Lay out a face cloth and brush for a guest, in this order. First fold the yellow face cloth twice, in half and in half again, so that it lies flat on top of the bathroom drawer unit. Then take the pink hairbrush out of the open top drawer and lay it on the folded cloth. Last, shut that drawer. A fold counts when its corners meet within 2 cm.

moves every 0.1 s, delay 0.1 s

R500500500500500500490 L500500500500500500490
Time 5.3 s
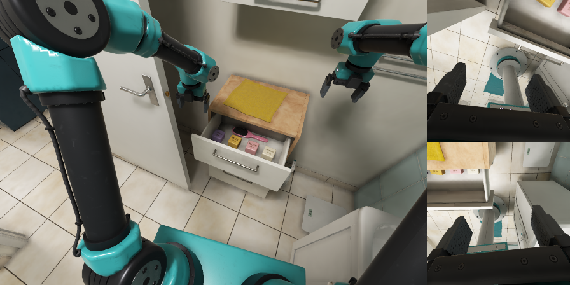C553 R609603379500600500596500473094 L478625391500600500597500474094

R492509507500506500500 L508504512500497500500
R480522519500515500484 L519511530500493500485
R472531528500521500500 L527517542500490500500
R471532528500523500488 L528517543500490500488
R471533528500523500500 L528517544500490500500
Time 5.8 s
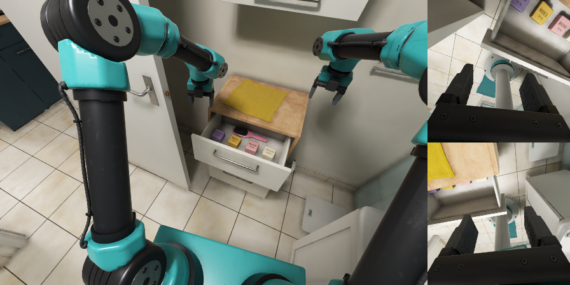C553 R600613388500600500587500451069 L487630405500600500599500485070

R471532528500522500488 L528517544500489500488
R471532527500522500500 L529517544501489500500
R471532527501523500489 L528517544501490500489
R471532528501523500500 L528517545501490500500
R471532528500522500489 L528517544500490500489
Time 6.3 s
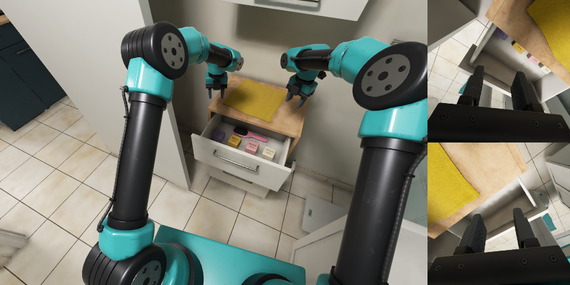C553 R584631404500600500558500418043 L503639429500600500600500505044

R473531526500521500500 L527517541500490500500
R477528522501518500500 L523516536501492500500
R480529520501516501500 L520518532501493500500
R486534513501511501500 L513527521501495500500
R492536507500506500500 L507532512501497500500
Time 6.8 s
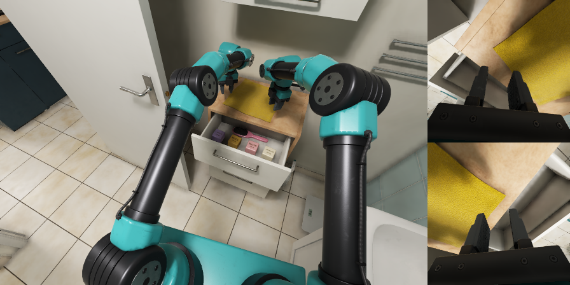C553 R571648417500600500526500403033 L516648449500600500598500520034

R496522503 L503520505
L501506501
R501499500 L500500500500500500500
hold
L500499500
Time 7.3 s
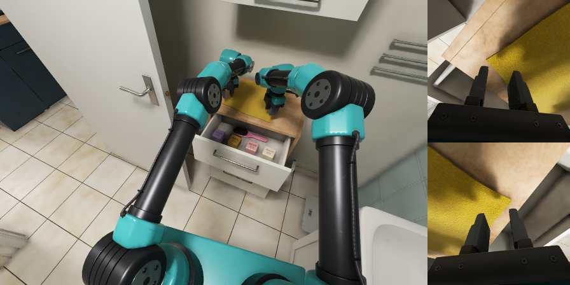C553 R570655418500600500523500403033 L517656451500600500597500522034

R500503500 L500502500
R500513500 L500513500
R500523500 L500524500
R501528500 L501527500
R501528499 L501527500
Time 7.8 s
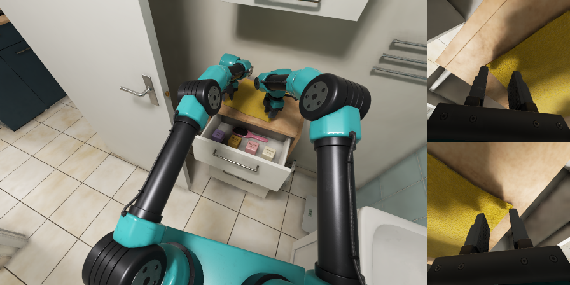C553 R570662418500600500523500403033 L517662451500600500597500522034

R500523499 L500523500
R499516500 L499517500
R500510500500500500497 L499512499500500500497
R500508500500500500496
L499512499499500501490
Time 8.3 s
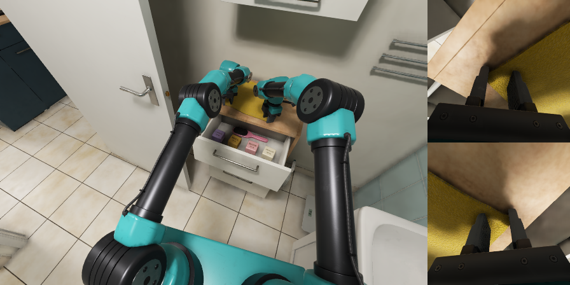C553 R570669418500600501523501403030 L517668451501600501598499522031

hold
L499512499499500501508
hold
hold
R500508499499500500503 L499512499
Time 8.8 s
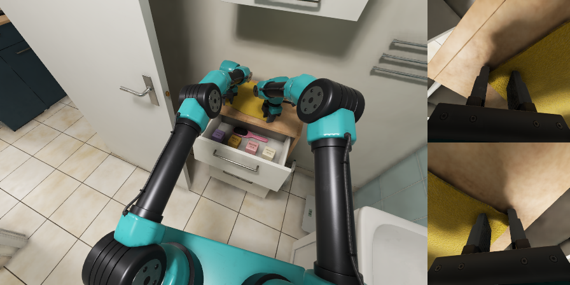C553 R570669418500600501523501403029 L517668451501600501598499522031

hold
R499507499499500500493 L499511499499500501492
R499505501 L501507499
R499503502499500500490 L502503499499499501490
R499503502 L502503500
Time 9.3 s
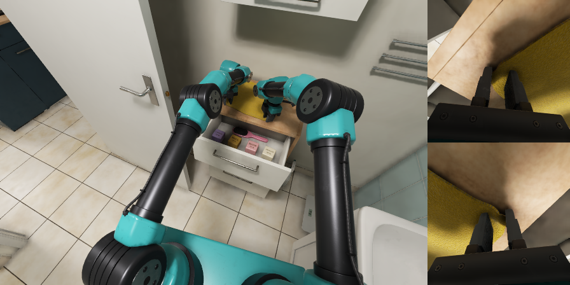C553 R569669419500600501523501403019 L518668451501600500598499522020

R500503502499501500491 L502503501500500501491
R500503503 L503503501
R500503503 L503503501500500501495
R499503503 L503503501
R499503503499500499495 L503503501
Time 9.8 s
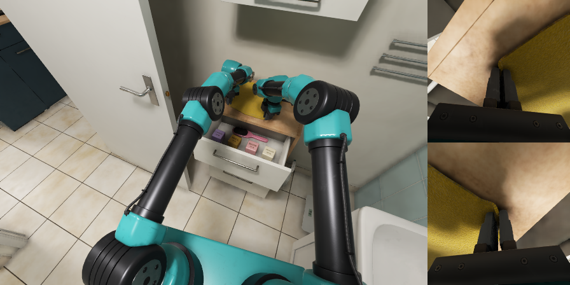C553 R569669420499600501522501402007 L520668452500600500597500522004

hold
hold
R501501499500499501500 L501501499499500499490
R504486494501499503500 L501486494498499498500
R508469488502499504500 L502470488498499496500
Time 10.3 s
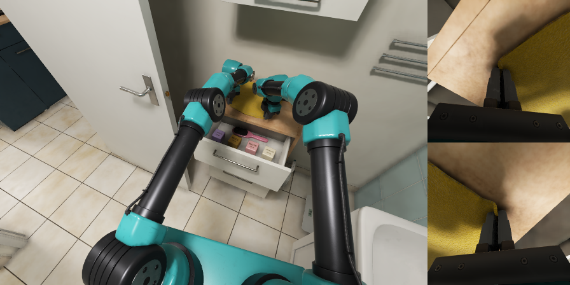C553 R569669420499600500523501403004 L520668451501600499597499523003

R510458482502498503500 L504458481499498497500
R510459477501497501500 L505459474499497498500
R510458475500497500500 L506457470499497499500
R510458473499497500500 L507457468499497500500
R510459473499497500500 L507458468500497500500
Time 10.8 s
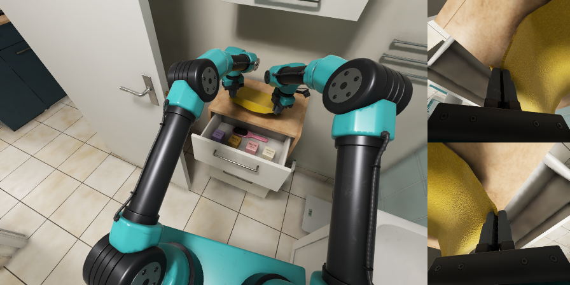C553 R574647409496600503527504404004 L523646438505600498596496527002

R510459474500497500500 L507458468500497500500
R509458474500497500500 L506457469500497500500
R508458473 L505457470
R505456474499498500500 L502456471499498500500
R502456475499498500500 L500455472
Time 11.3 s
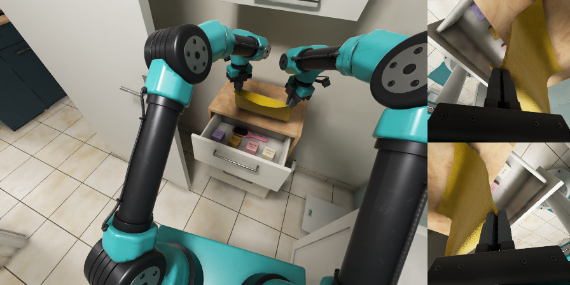C553 R579624394495600503531504405004 L526623421505600498595496531002

R498455476 L497454473500498501500
R498459481501499500500 L497459479501498500500
R505484504505499498500 L505483503504499498500
R514512529508500496500 L514511529508500496500
R519526541510501495500 L518526542510499495500
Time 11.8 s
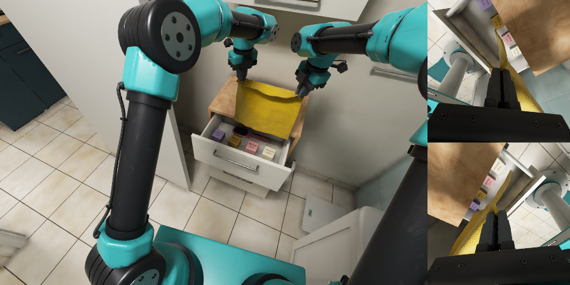C553 R580607389497600507533508406004 L527606414507600502594493533002

R520524542512501494500 L519524542512499495500
R520525543512500494500 L519526543512499495500
R519525541511500495500 L519524542511499495500
R520526543511501496500 L520525543511500495500
R520524543510501496500 L519524543510500495500
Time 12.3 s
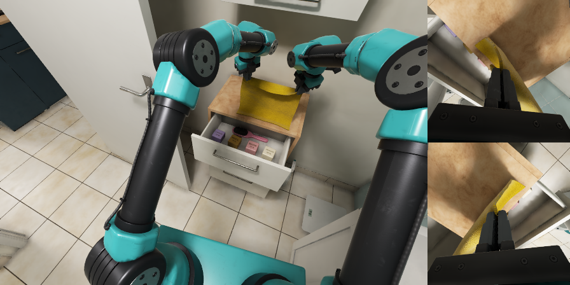C553 R591620411507596526534522408004 L537619436516596522592478532002

R520523543510500495500 L518524544510499495500
R519523541510500496500 L518523541509499496500
R519522539509501496500 L518522540509500497500
R517521537508501496500 L517521538508500497500
R508523517501501500500 L509523518502500500500
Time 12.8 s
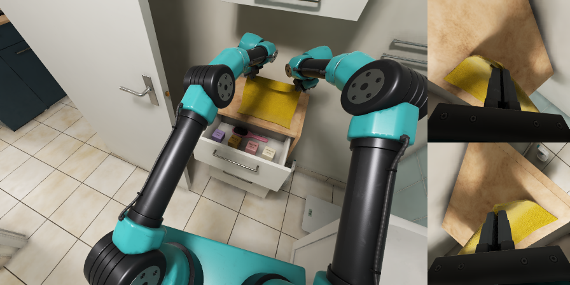C553 R601632433514590541535534413004 L548631458523590537590466528002

R499530490492501504500 L499530493493502504500
R492531474487501506500 L493530479487503507500
R490532470485502507500 L491532475485503508500
R489531469484502507500 L492532474485503508500
R489530470484502507500 L492530474485503508500
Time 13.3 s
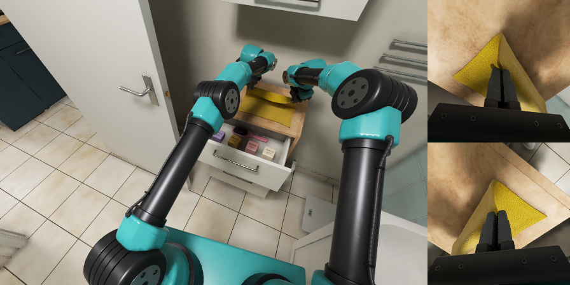C553 R599648425507597524530521407004 L546647453515597520594480528002

R493522479489502505500 L494521482489502506500
L497508493495501502500
R500501498
R500500500499500500500 L500501500
hold
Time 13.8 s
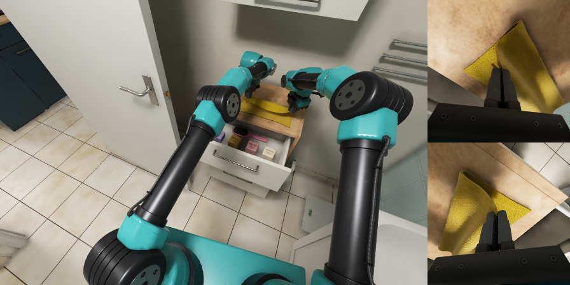C553 R597655418501599512528511404004 L544654447509599507595489528002

hold
R501500500500500500500
hold
hold
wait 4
R497506490497501501500 L497506492498501502500
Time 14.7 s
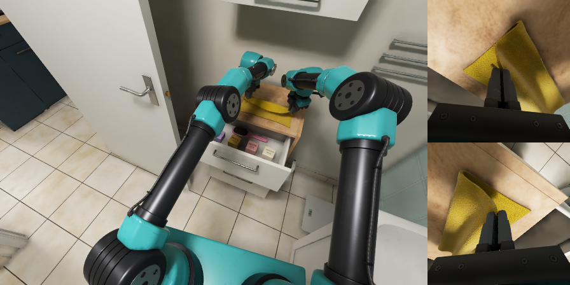C553 R597655418501599512528511405004 L545654447509599507595489528002

R493512481494501502500 L495512484495501504500
R492515478493501502500 L494514481494502505500
R493514480493501502516 L494513483495502505518
R496508487 L496508489497501503500
hold
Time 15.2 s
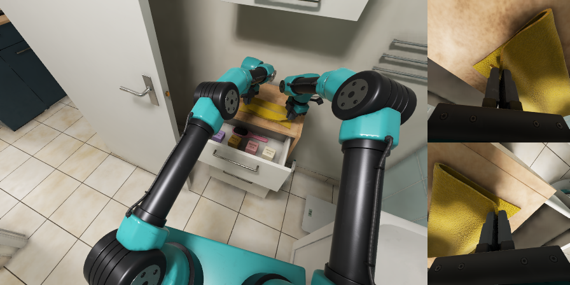C553 R593661409498600503526503404007 L542660439503600500597497526009

hold
hold
hold
hold
L498495496500513500500
L496491492500526500500
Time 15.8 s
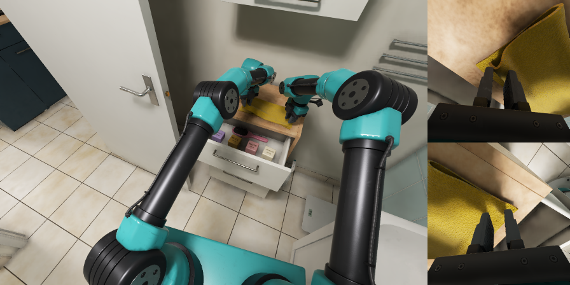C553 R593661408498600502526502403020 L542660438502600499597498523020

L496492491501531501500
L496499491501531501500
L496502490501530501500
L496502491501528501500
L498501494500517500500
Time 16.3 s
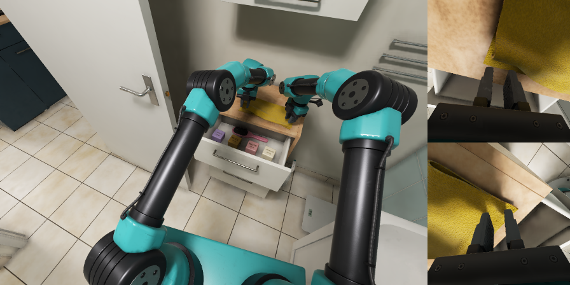C553 R593661408498600502526502403020 L539658433500600500594500466020

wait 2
L500500500500500500500
hold
L500501501
L501508504
L503514507
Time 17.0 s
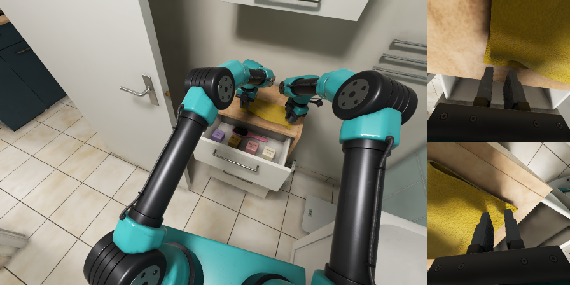C553 R593661408498600502526502403020 L539659432500600500590500457020

L504513509
L505509510
L504508508
L502510504
L499507499
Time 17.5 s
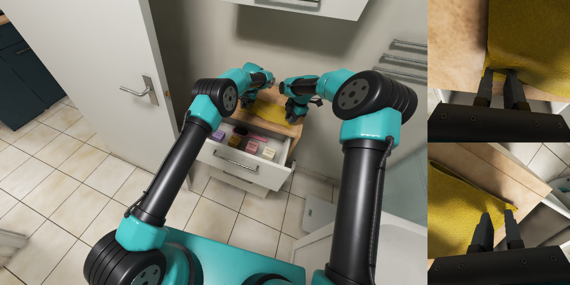C553 R593661408498600502526502403020 L541664437500600500590500457020

L497503493
L494500488
L494500486
L495497490
L497493493
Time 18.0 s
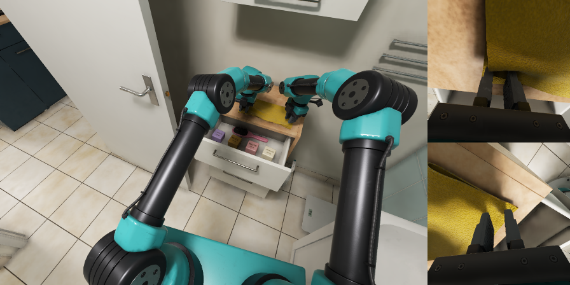C553 R593661408498600502526502403020 L539666433500600500590500457020

L498483495
L498475496
L498481497
hold
hold
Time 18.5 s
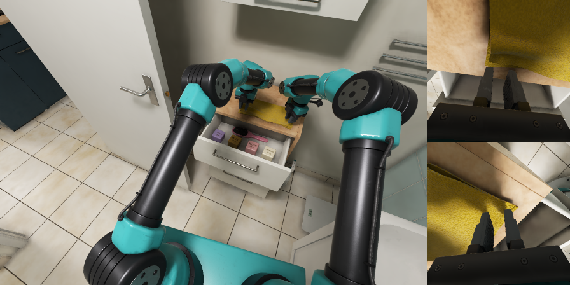C553 R593661408498600502526502403020 L537658430500600500590500457020

hold
L507504514
L513508528
R500501500 L510513523
L505515510
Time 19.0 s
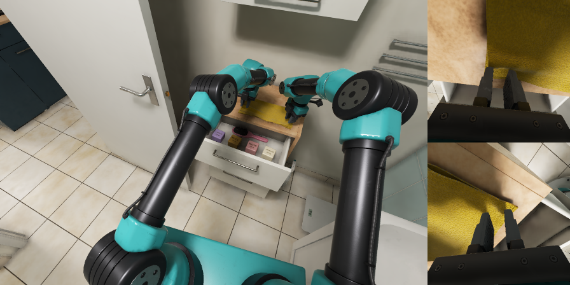C553 R593661408498600502526502403020 L541660437500600500590500457020

L501514501
L499509498
L497505495
L497501494
L493489494
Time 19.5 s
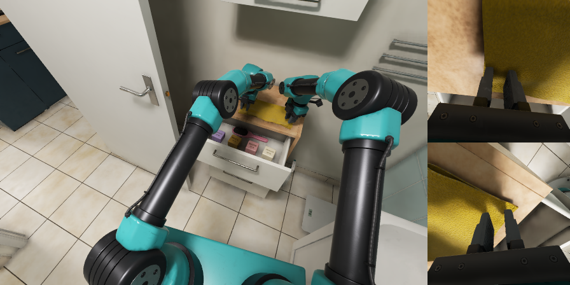C553 R593662408498600502526502403020 L541666437500600500590500457020

L487475495
R491490505500499500500 L477474490
R479478512500496499505 L468485480
R469479520501490498500 L461493473
R466492525502483497508 L460498471
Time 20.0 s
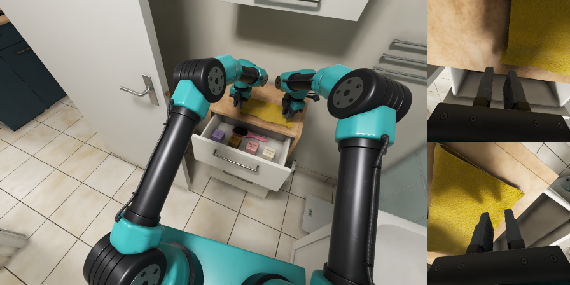C553 R587655412499600502530502405025 L529657430500600501590500457020

R464501528503480496500 L459499470
R463502529503479496504 L458498469
R463503529503478496500 L458498469
R464503529504478496504 L459498470
R464503529504478496500 L458499470
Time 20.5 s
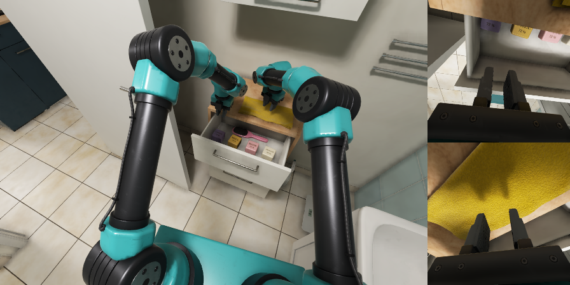C553 R567656428504600507565503424037 L506656413500600501590500457020

R464502529503479496505 L460499470
R464503529503479496500 L471499479
R467503526503481496500 L489499492
R475502521502485497500
R487501511
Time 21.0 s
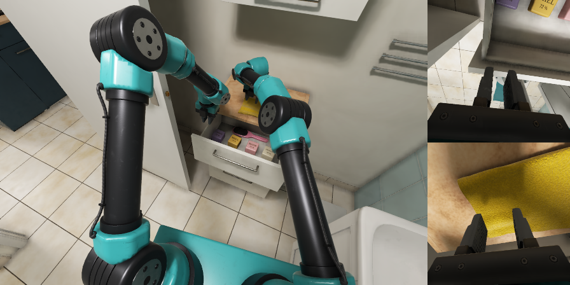C553 R549657443507599515589500454042 L491655403500600501590500457020

R498501502501498500500
L500500500
R500500500
R500504500
R500512500
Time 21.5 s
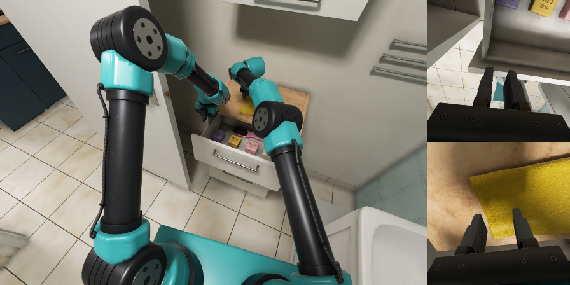C553 R547657445507598516591500458042 L491655403500600500590500457020

R500518500
R500520500
R500517500
R500514500
R501509500500500500489
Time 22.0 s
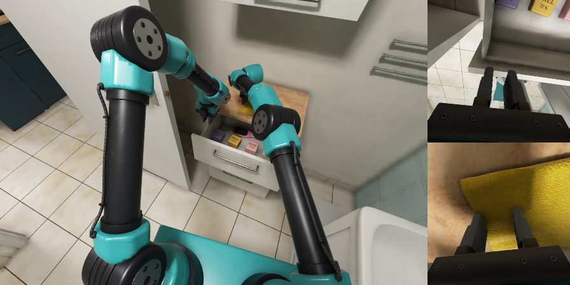C553 R547666445507599516591500458042 L491655403500600500590500457020

R503504499
R504502498500500500490
R505501498500500500490
R505501498500501500490
R505502497500501500490
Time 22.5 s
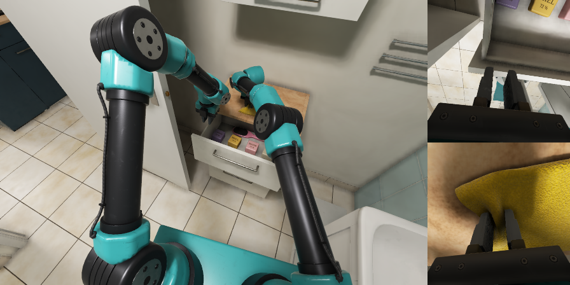C553 R549668444507598516591500458018 L491655403500600500590500457020

R505502497500500500491
R505502498500500500494
R504502498500500500495
R503502499499500500495
hold
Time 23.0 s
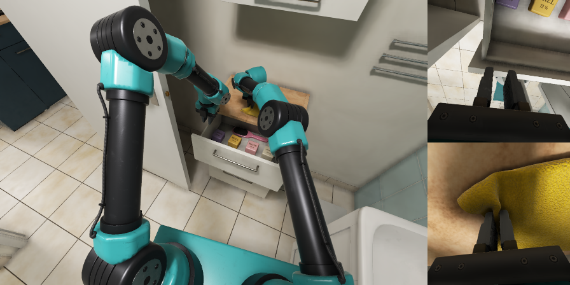C553 R551667443507598516590501457008 L491655403500600500590500457020

hold
hold
R505482497503500506500
R510462495506500513500
R517453492508500516500
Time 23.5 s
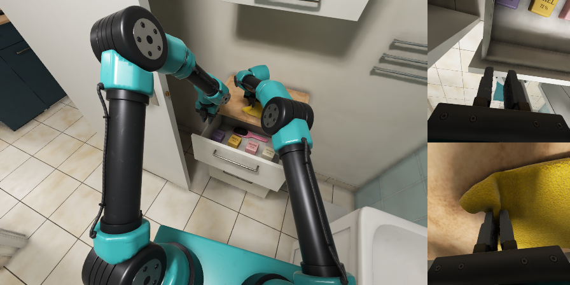C553 R552662442501598519590507457008 L491655403500600500590500457020

R520459489508500517500
R525467488507500517500
R526475488507500517500
R527486487507500516500
R528493486507500516500
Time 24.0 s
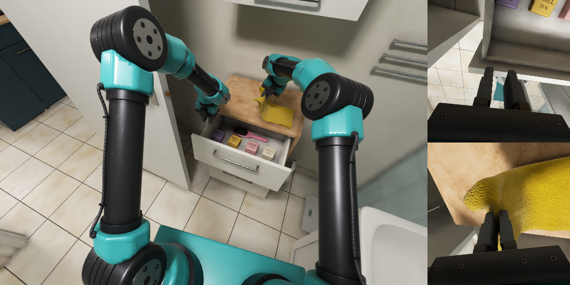C553 R564644436472590533583540461008 L491655403500600500590500457020

R529500486507500517500
R529503486508500517500
R527508487508500516500
R526513487507500517500
R524520488507500517500
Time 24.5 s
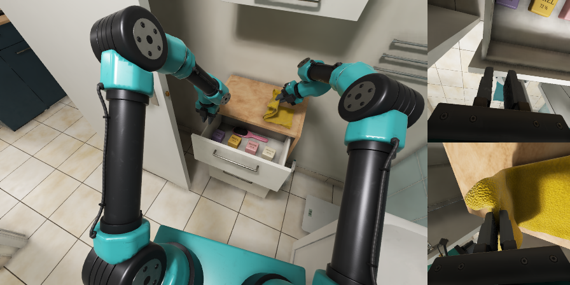C553 R580646428447572545566568469008 L491655403500600500590500457020

R522524490508500516500
R520527490508500516500
R519526490507500516500
R511516494504500510500
R504506498
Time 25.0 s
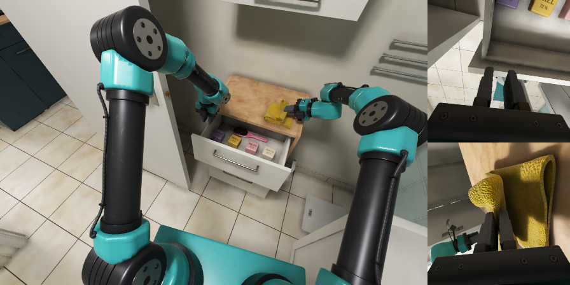C553 R591659422430548553543588479007 L491655403500600500590500457020

hold
hold
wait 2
R500500500500500501510
R500500500500500501506
hold
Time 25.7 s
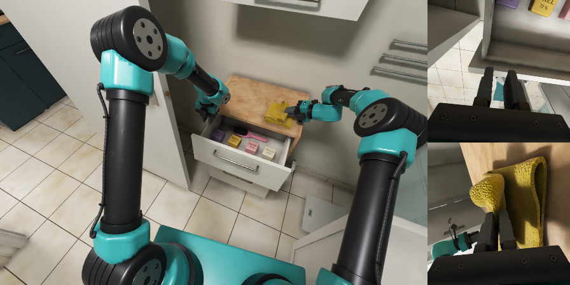C553 R591660422429546554542588479012 L491655403500600500590500457020

hold
R500500500501500500497
hold
R500499500500500500515
hold
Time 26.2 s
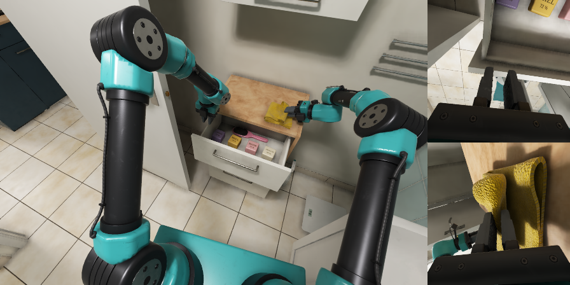C553 R591660422429546554542588480011 L491655403500600500590500457020

R500500500
hold
R502499499500500500504
R512494492
R523488484500500500505
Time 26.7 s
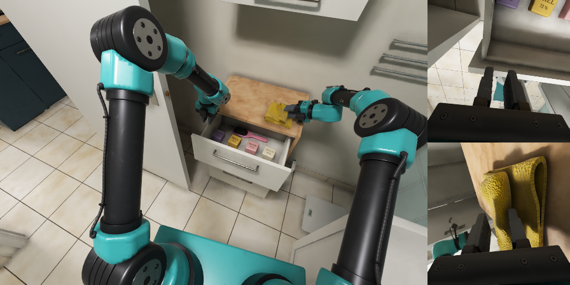C553 R591659422429546554542588480030 L491655403500600500590500457020

R528485480
R527485482
R516492489
hold
R500500500
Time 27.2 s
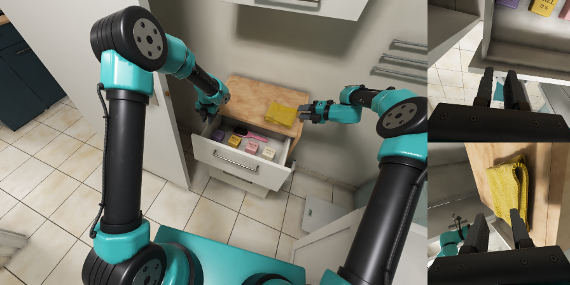C553 R603653414429546554542588480035 L491655403500600500590500457020

hold
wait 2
L506520496
L512540492
L511548492
R498499496499500499500 L506543493
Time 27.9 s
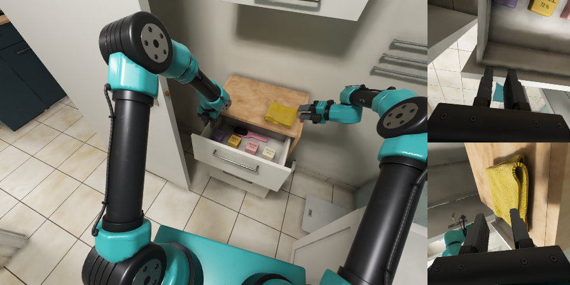C553 R603653414429546554542588480035 L494664401500600500590500457020

R489495478494499493500 L500534491
R479490459490498488500 L496524488
R474489450488497485500 L492513484
R473493447486496484500 L491505479
R474499448486496484500 L489500477
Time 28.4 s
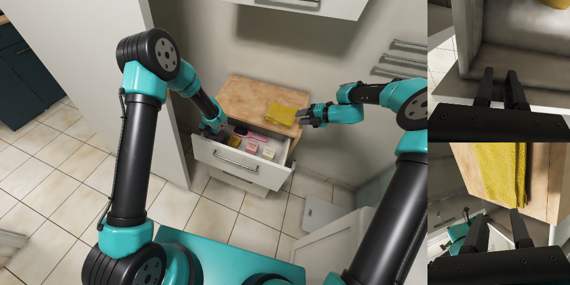C553 R596650399436562545555578470035 L493681395500600500590500457020

R474505447487496484500 L491500477499501500500
R474511447487496485500 L509500493501504501500
R474514446486497485500 L527499508503509503496
R474516446486497484500 L538502509506517506500
R475516448487496484500 L540505504509523508497
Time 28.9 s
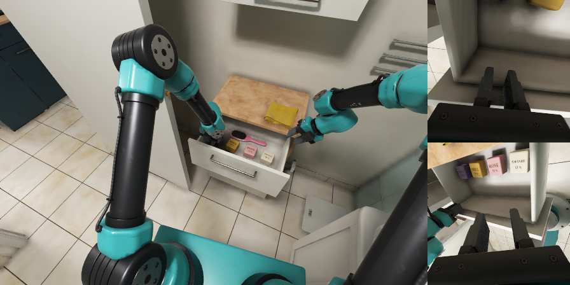C553 R581653370456587523576550458035 L496681390498600503587503452016

R475516448487496484500 L542507502510526509500
R475515448487497485500 L542506501511527510497
R475515448487497485500 L542506501511527510500
R477516452488497486500 L542506502510527509500
R482523463491498489500 L544507502510527509500
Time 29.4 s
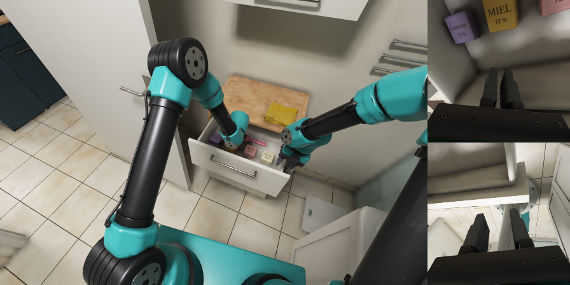C553 R567662341482598497588515456035 L519684391487596525553528420009

R490532477494499493500 L544507501511527509497
R496539490 L542507503510526509500
R499540497499500499500 L540508505510525508495
R500525499 L535510509509522507500
R500507500 L529513512507518506500
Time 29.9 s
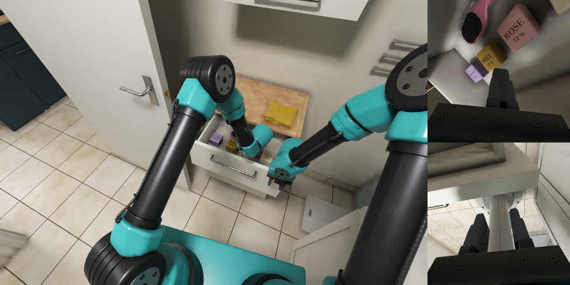C553 R562679330494599487590499457035 L542687393489586549503550413000

R500500501 L524515517505515505500
L521517521505512504500
L516518524504509503500
L514520526503508503500
L513521527503508502500
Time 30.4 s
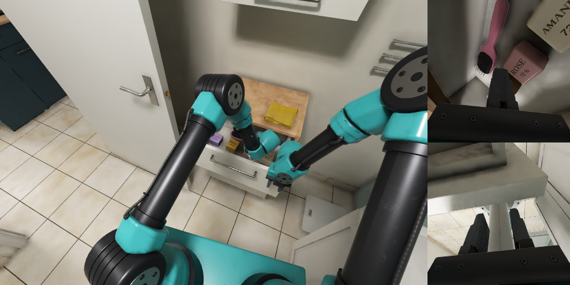C553 R562681330494599487590500457035 L556696402496580560475557422000

L513520527503508502500
L513520528503508502500
L512519525503507502500
L507512516502504501500
hold
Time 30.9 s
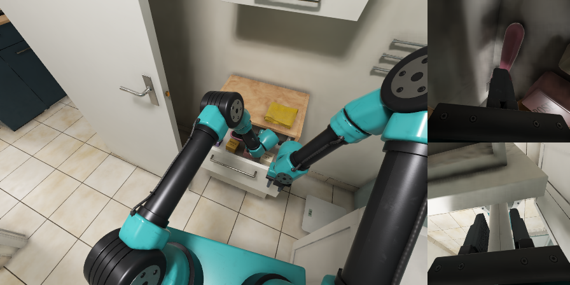C553 R562681330494599487590500457035 L563707417501576564461560430000

L499500501500500500500
hold
hold
L503507506501498501500
L505514512502496502500
L506516513502496503500
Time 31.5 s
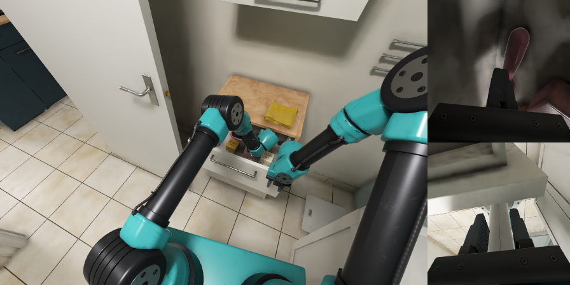C553 R562681330494599487590500457035 L564709419500576565461560431000

L505514511502497503500
L502509502497501504500
L498506492492506506500
L496506487490510507500
L495505487490510506500
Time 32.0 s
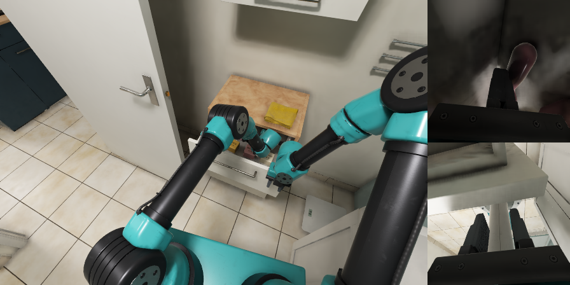C553 R562681330494599487590500457035 L566713423495577563456555429000

L496498488493506504500
L498492489497502502518
L498491491498498503500
L495494492497495505534
L494497491496495506500
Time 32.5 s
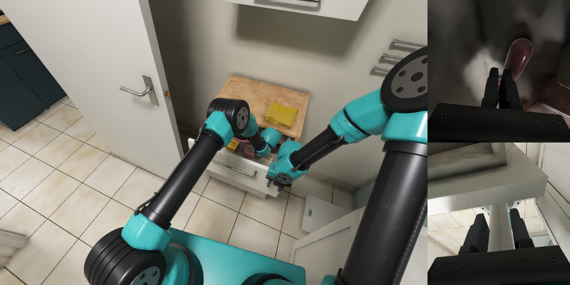C553 R562681330494599487590500457035 L564711417494583555447544428011

L493497491496495506500
L496498494497497504500
hold
hold
hold
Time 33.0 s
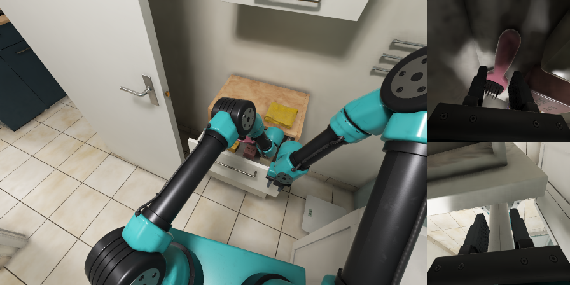C553 R562681330494599487590500457035 L562710413484585550449536422036

L498506503
L497512506499499499500
L496515507
L496513506499500499495
L497509503
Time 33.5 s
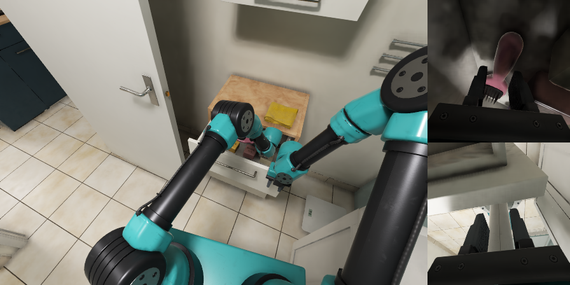C553 R562681330494599487590500457035 L561714415484586549450535421036

L498504500499501501500
L497503497496504501500
L495504495494506502482
L496504495
L498505497
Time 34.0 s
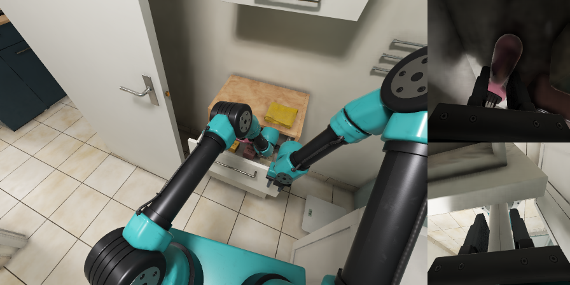C553 R562681330494599487590500457035 L559717415485588545445530422028

hold
hold
hold
L499494498501501500500
L498483495502501499500
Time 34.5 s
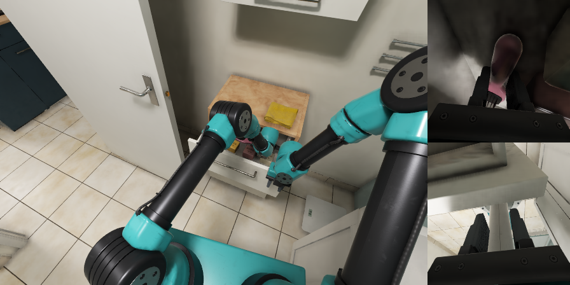C553 R562681330494599487590500457035 L559717414486588544445530422028

L497474493502500499500
L495473490
L493478486
L491483481
L487484472
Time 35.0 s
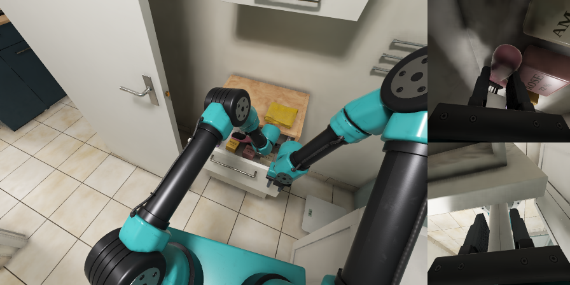C553 R562681330494599487590500457035 L556705409486588545444531423028

L484479464499500500500
L485470468497500501500
L490458478497500502500
L494449488
L498451496
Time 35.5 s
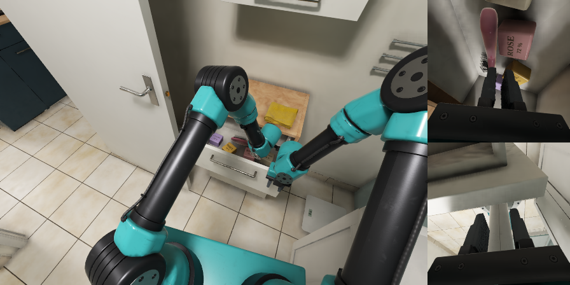C553 R562681330494599487590500457035 L549688394486589544444530423012

L500471500
hold
hold
L504517506500497495518
L508534513501495490534
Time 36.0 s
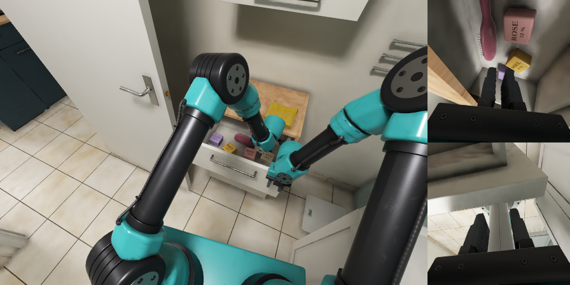C553 R562681330494599487590500457035 L549678394486589544445530422012

L509541517501495489500
L510537517501495489500
L510533518500495490500
L510527518500496492500
L510524519501497493500
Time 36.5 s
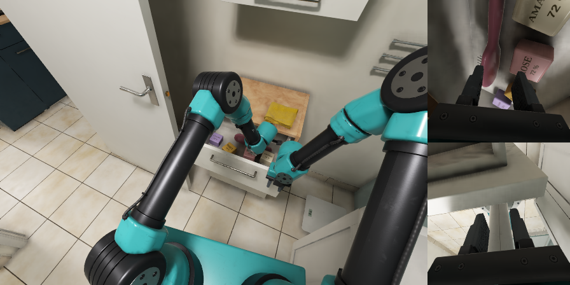C553 R562681330494599487590500457035 L554697403499590544459539418046

L510522518501497493500
L506513511
hold
hold
L500500500
L500502501499500500500
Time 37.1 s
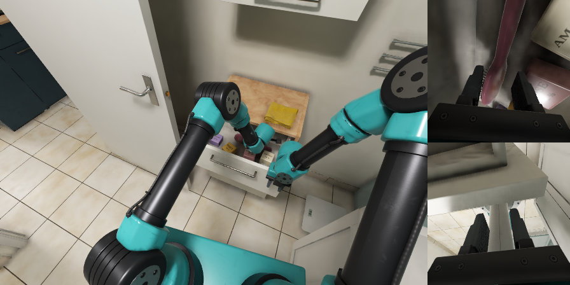C553 R562681330494599487590500457035 L558704409504589544465543417046

L500512505496500501500
L501521509494500503500
L501522509495500503500
L500518507496500502500
L499514505
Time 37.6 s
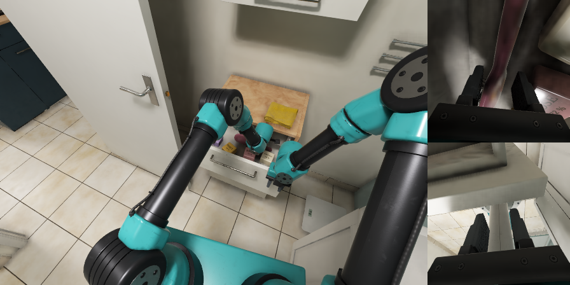C553 R562681330494599487590500457035 L558712412501592538464536414046

L500509503499500501483
L500505501
L499503498499500500467
L498502497
L499501497499500501500
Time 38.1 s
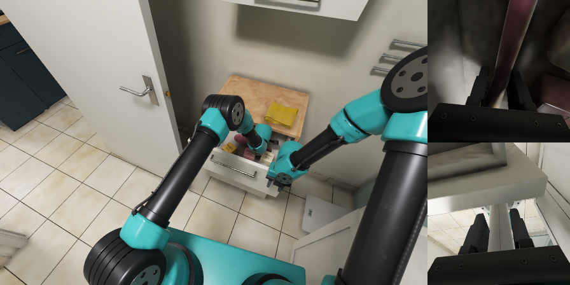C553 R562681330494599487590500457035 L558716413500594535463533413027

L499501498
hold
L500501500500500500491
L500501500500500500491
L500501499500500500491
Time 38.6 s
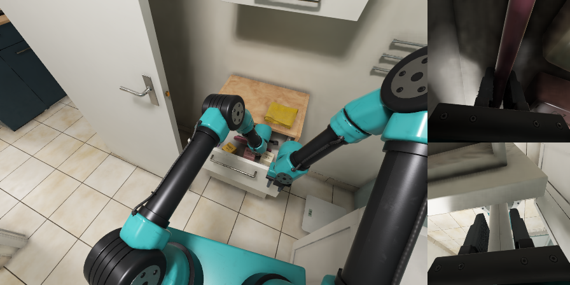C553 R562681330494599487590500457035 L557717412499594534463532413018

hold
L500501500
hold
hold
L499490499502500499500
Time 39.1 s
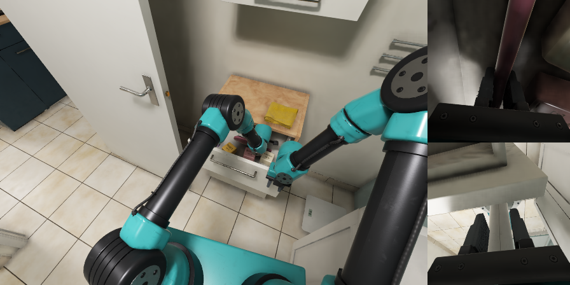C553 R562681330494599487590500457035 L557717412499594534463532413018

L499478496505500497500
L498470494507500496500
L496469491507500497500
L493463486505500498500
L491458480
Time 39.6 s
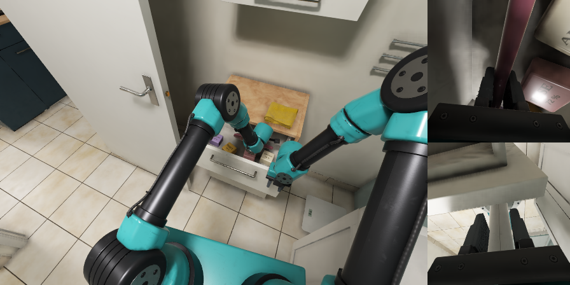C553 R562681330494599487590500457035 L556705409503590543465542416018

L489454478499500500500
L490452480497500501500
L492449484497500502500
L495447488
L497445494
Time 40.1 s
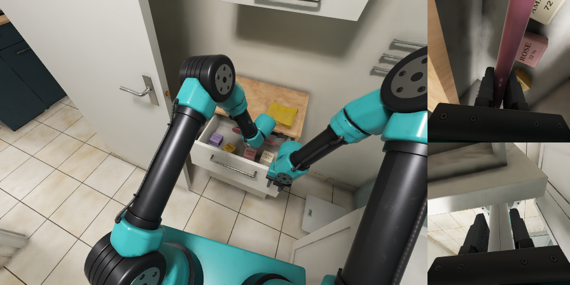C553 R562681330494599487590500457035 L551680399504590543465541416018

L499446499
L502456504
L503465507501500500500
L503481505
L501493502
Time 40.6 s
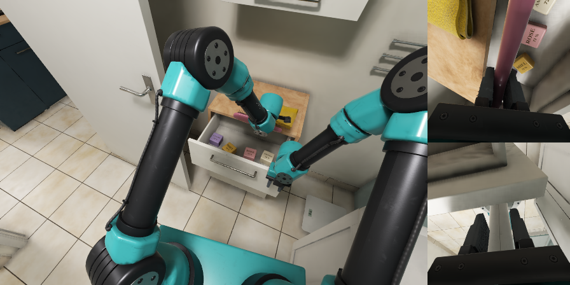C553 R562681330494599487590500457035 L551654398503591542465541416018

hold
hold
L517500511498508499500
L534500521497517497500
L539500523497519497500
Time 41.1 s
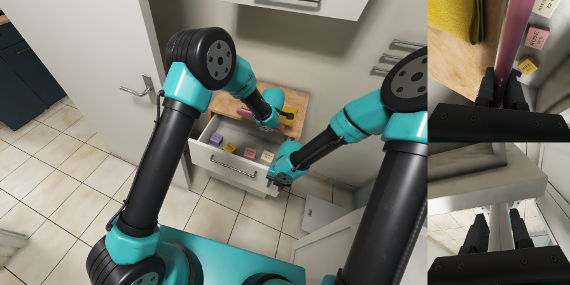C553 R562681330494599487590500457035 L556653402508591540458540418018

L536499522497518497500
L534500520498518496500
L531500519500519495500
L529500518501519495500
L527500516502519494500
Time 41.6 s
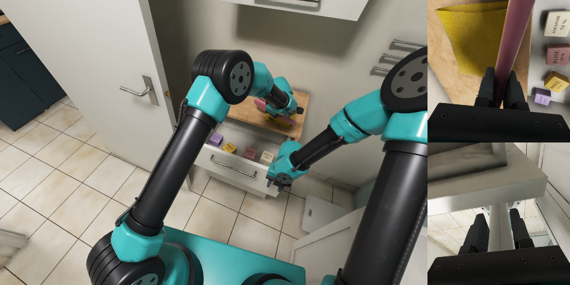C553 R562681330494599487590500457035 L575653413528591530435541436018

L525501514504519493500
L522501514505518492500
L520501512505518492500
L520502511505518492500
L516505509505514493500
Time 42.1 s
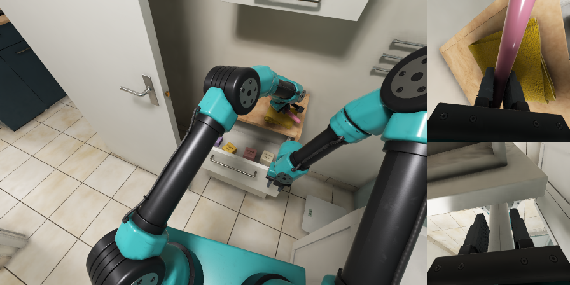C553 R562681330494599487590500457035 L588653420550584523424555465018

L511510506504510494500
L506513503503506494500
L502515501502502494500
L500512500
hold
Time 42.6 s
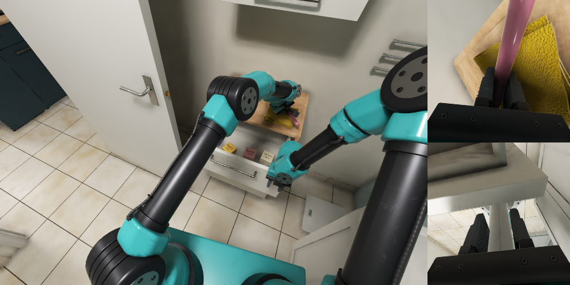C553 R562681330494599487590500457035 L593660422562576521427565478018

hold
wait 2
L500499500500500500510
L500499501500500500517
L502497501
L504495501500500500528
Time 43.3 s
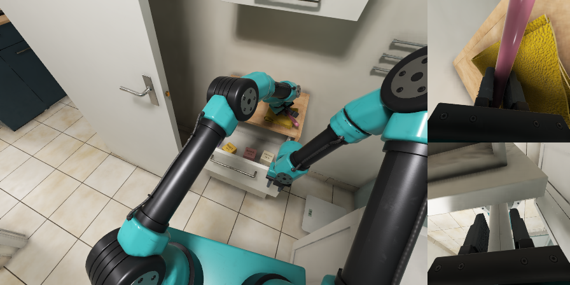C553 R562681330494599487590500457035 L593660423562576521427565478018

L504494501
L501495501
L495496498
L488497496
L485498495
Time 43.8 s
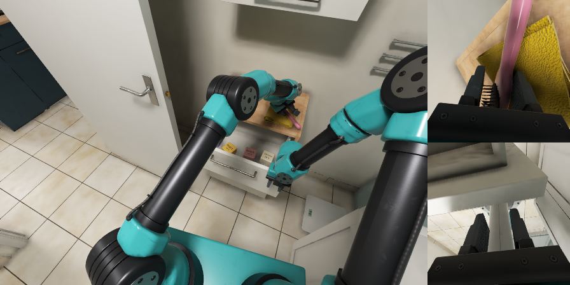C553 R562681330494599487590500457035 L592657422562576521428565478046

L484497495
L484495495
L484492495
L483484494
L483477495
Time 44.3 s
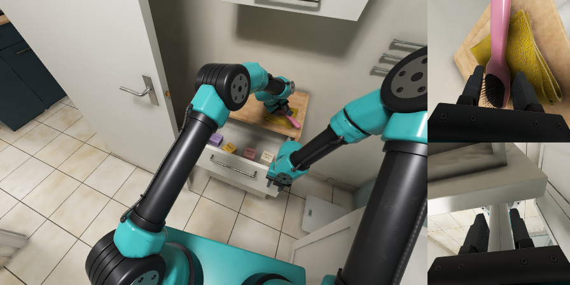C553 R562681330494599487590500457035 L583654419562576521428565478046

L489484497
hold
L500500499
hold
L500500500
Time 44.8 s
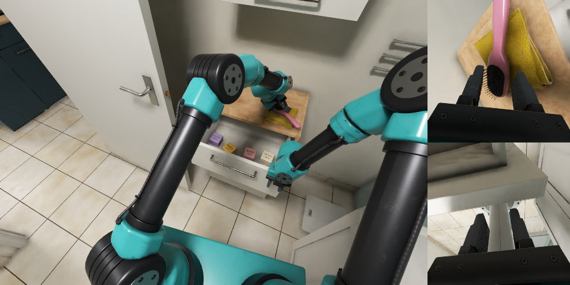C553 R562681330494599487590500457035 L579648418562576521427565478046

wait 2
R495500512 L477497500499500503508
R490500523 L455494500498500506516
R489500525501500499500 L445492501497500507500
R494501521502500499500 L449494499497500508514
R501501521504500498500 L446493500498500508500
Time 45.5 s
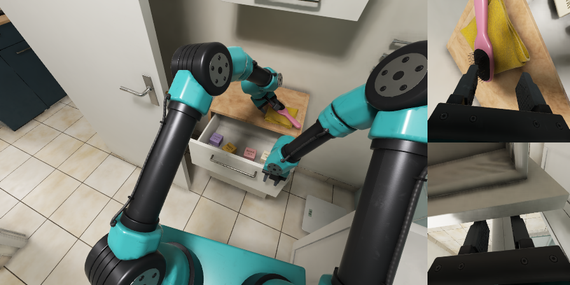C553 R559681338494599488590500457035 L564646418556580519423559477062

R509500525505500498500 L447493500498500508508
R514500532506500497500 L447494500497500508500
R517501538508500497500 L447493500497500508508
R520501544509501496500 L447493500497500508500
R522501547510501496500 L447494500497500508508
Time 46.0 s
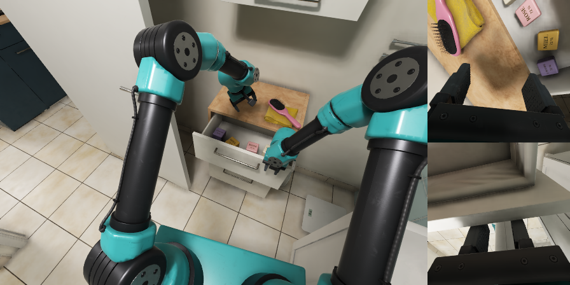C553 R564682352499600498590500457035 L534643419544589516415546474086

R522500548510500496500 L447494500498500508500
R521500547510500495500 L452493500498500507500
R521500544509500495500 L471496500
R519500540508500496500 L491499500
R515500531506500498500 L500500500500500501500
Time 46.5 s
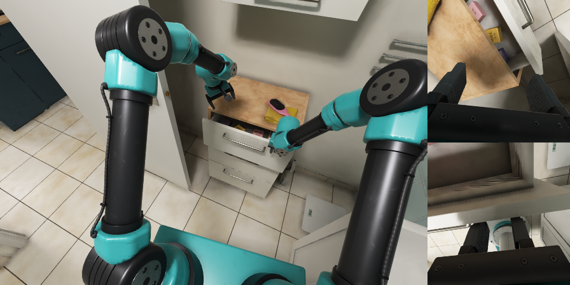C553 R576682377508599515590499457035 L509640419533594512410535473094

R511500523504500499500
R507500515502500499500
R503501508
hold
R501500502
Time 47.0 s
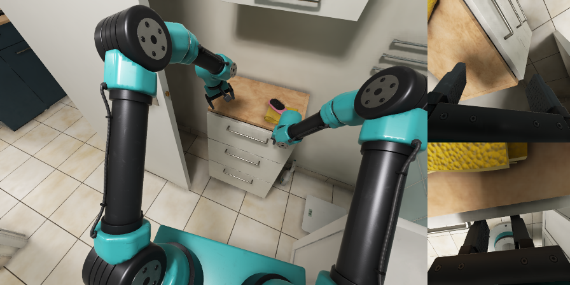C553 R581682388510597521590500457035 L509640419532594512410534473094

hold
hold
R493494482
R486487462501501500529
R489479454
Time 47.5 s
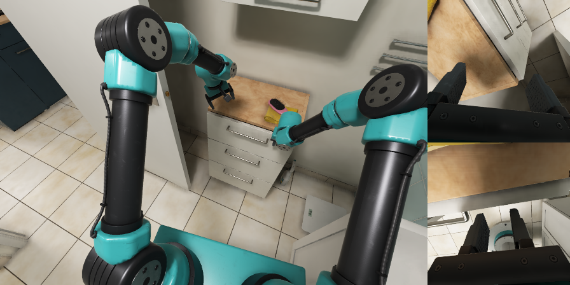C553 R579680383511597521590499457035 L509640419532594512410534473094

R498473456500500500540
R504468456500500500540
R505469460499500501538
R504480475
R501494491
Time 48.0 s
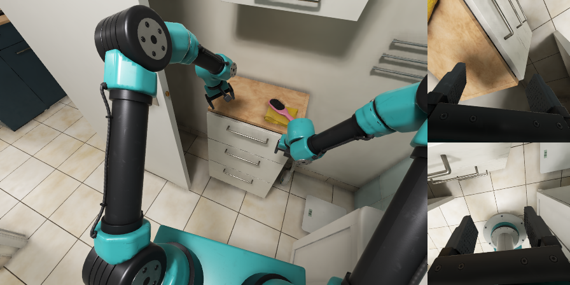C553 R578665361510597522590500457078 L509640419532594512410534473094

hold
hold
R500500500
hold
hold
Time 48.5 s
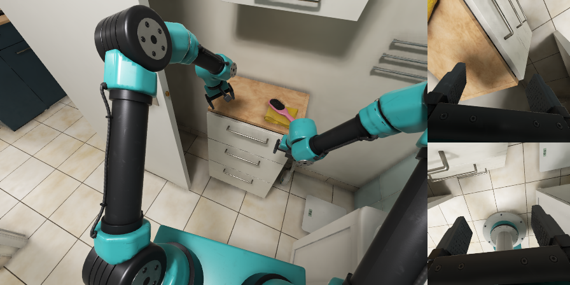C553 R578665360510597521590500457094 L509640419532594512410534473094

hold
hold
hold
hold
hold
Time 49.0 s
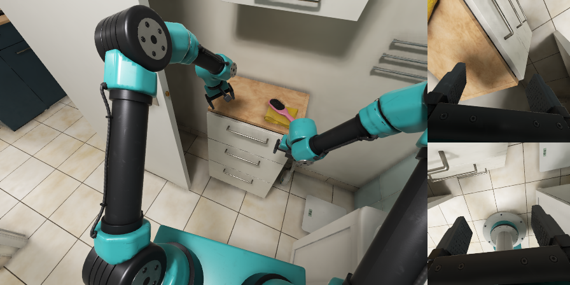C553 R578665360510597521590500457094 L509640419532594512410534473094

hold
hold
hold
hold
hold
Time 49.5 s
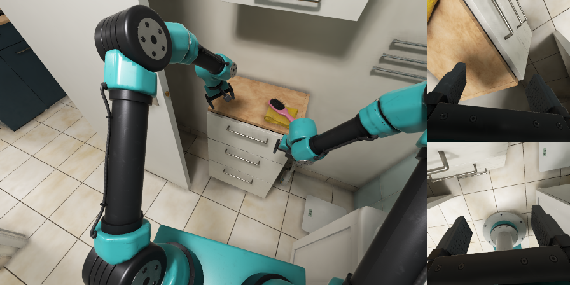C553 R578665360510597521590500457094 L509640419532594512410534473094

done
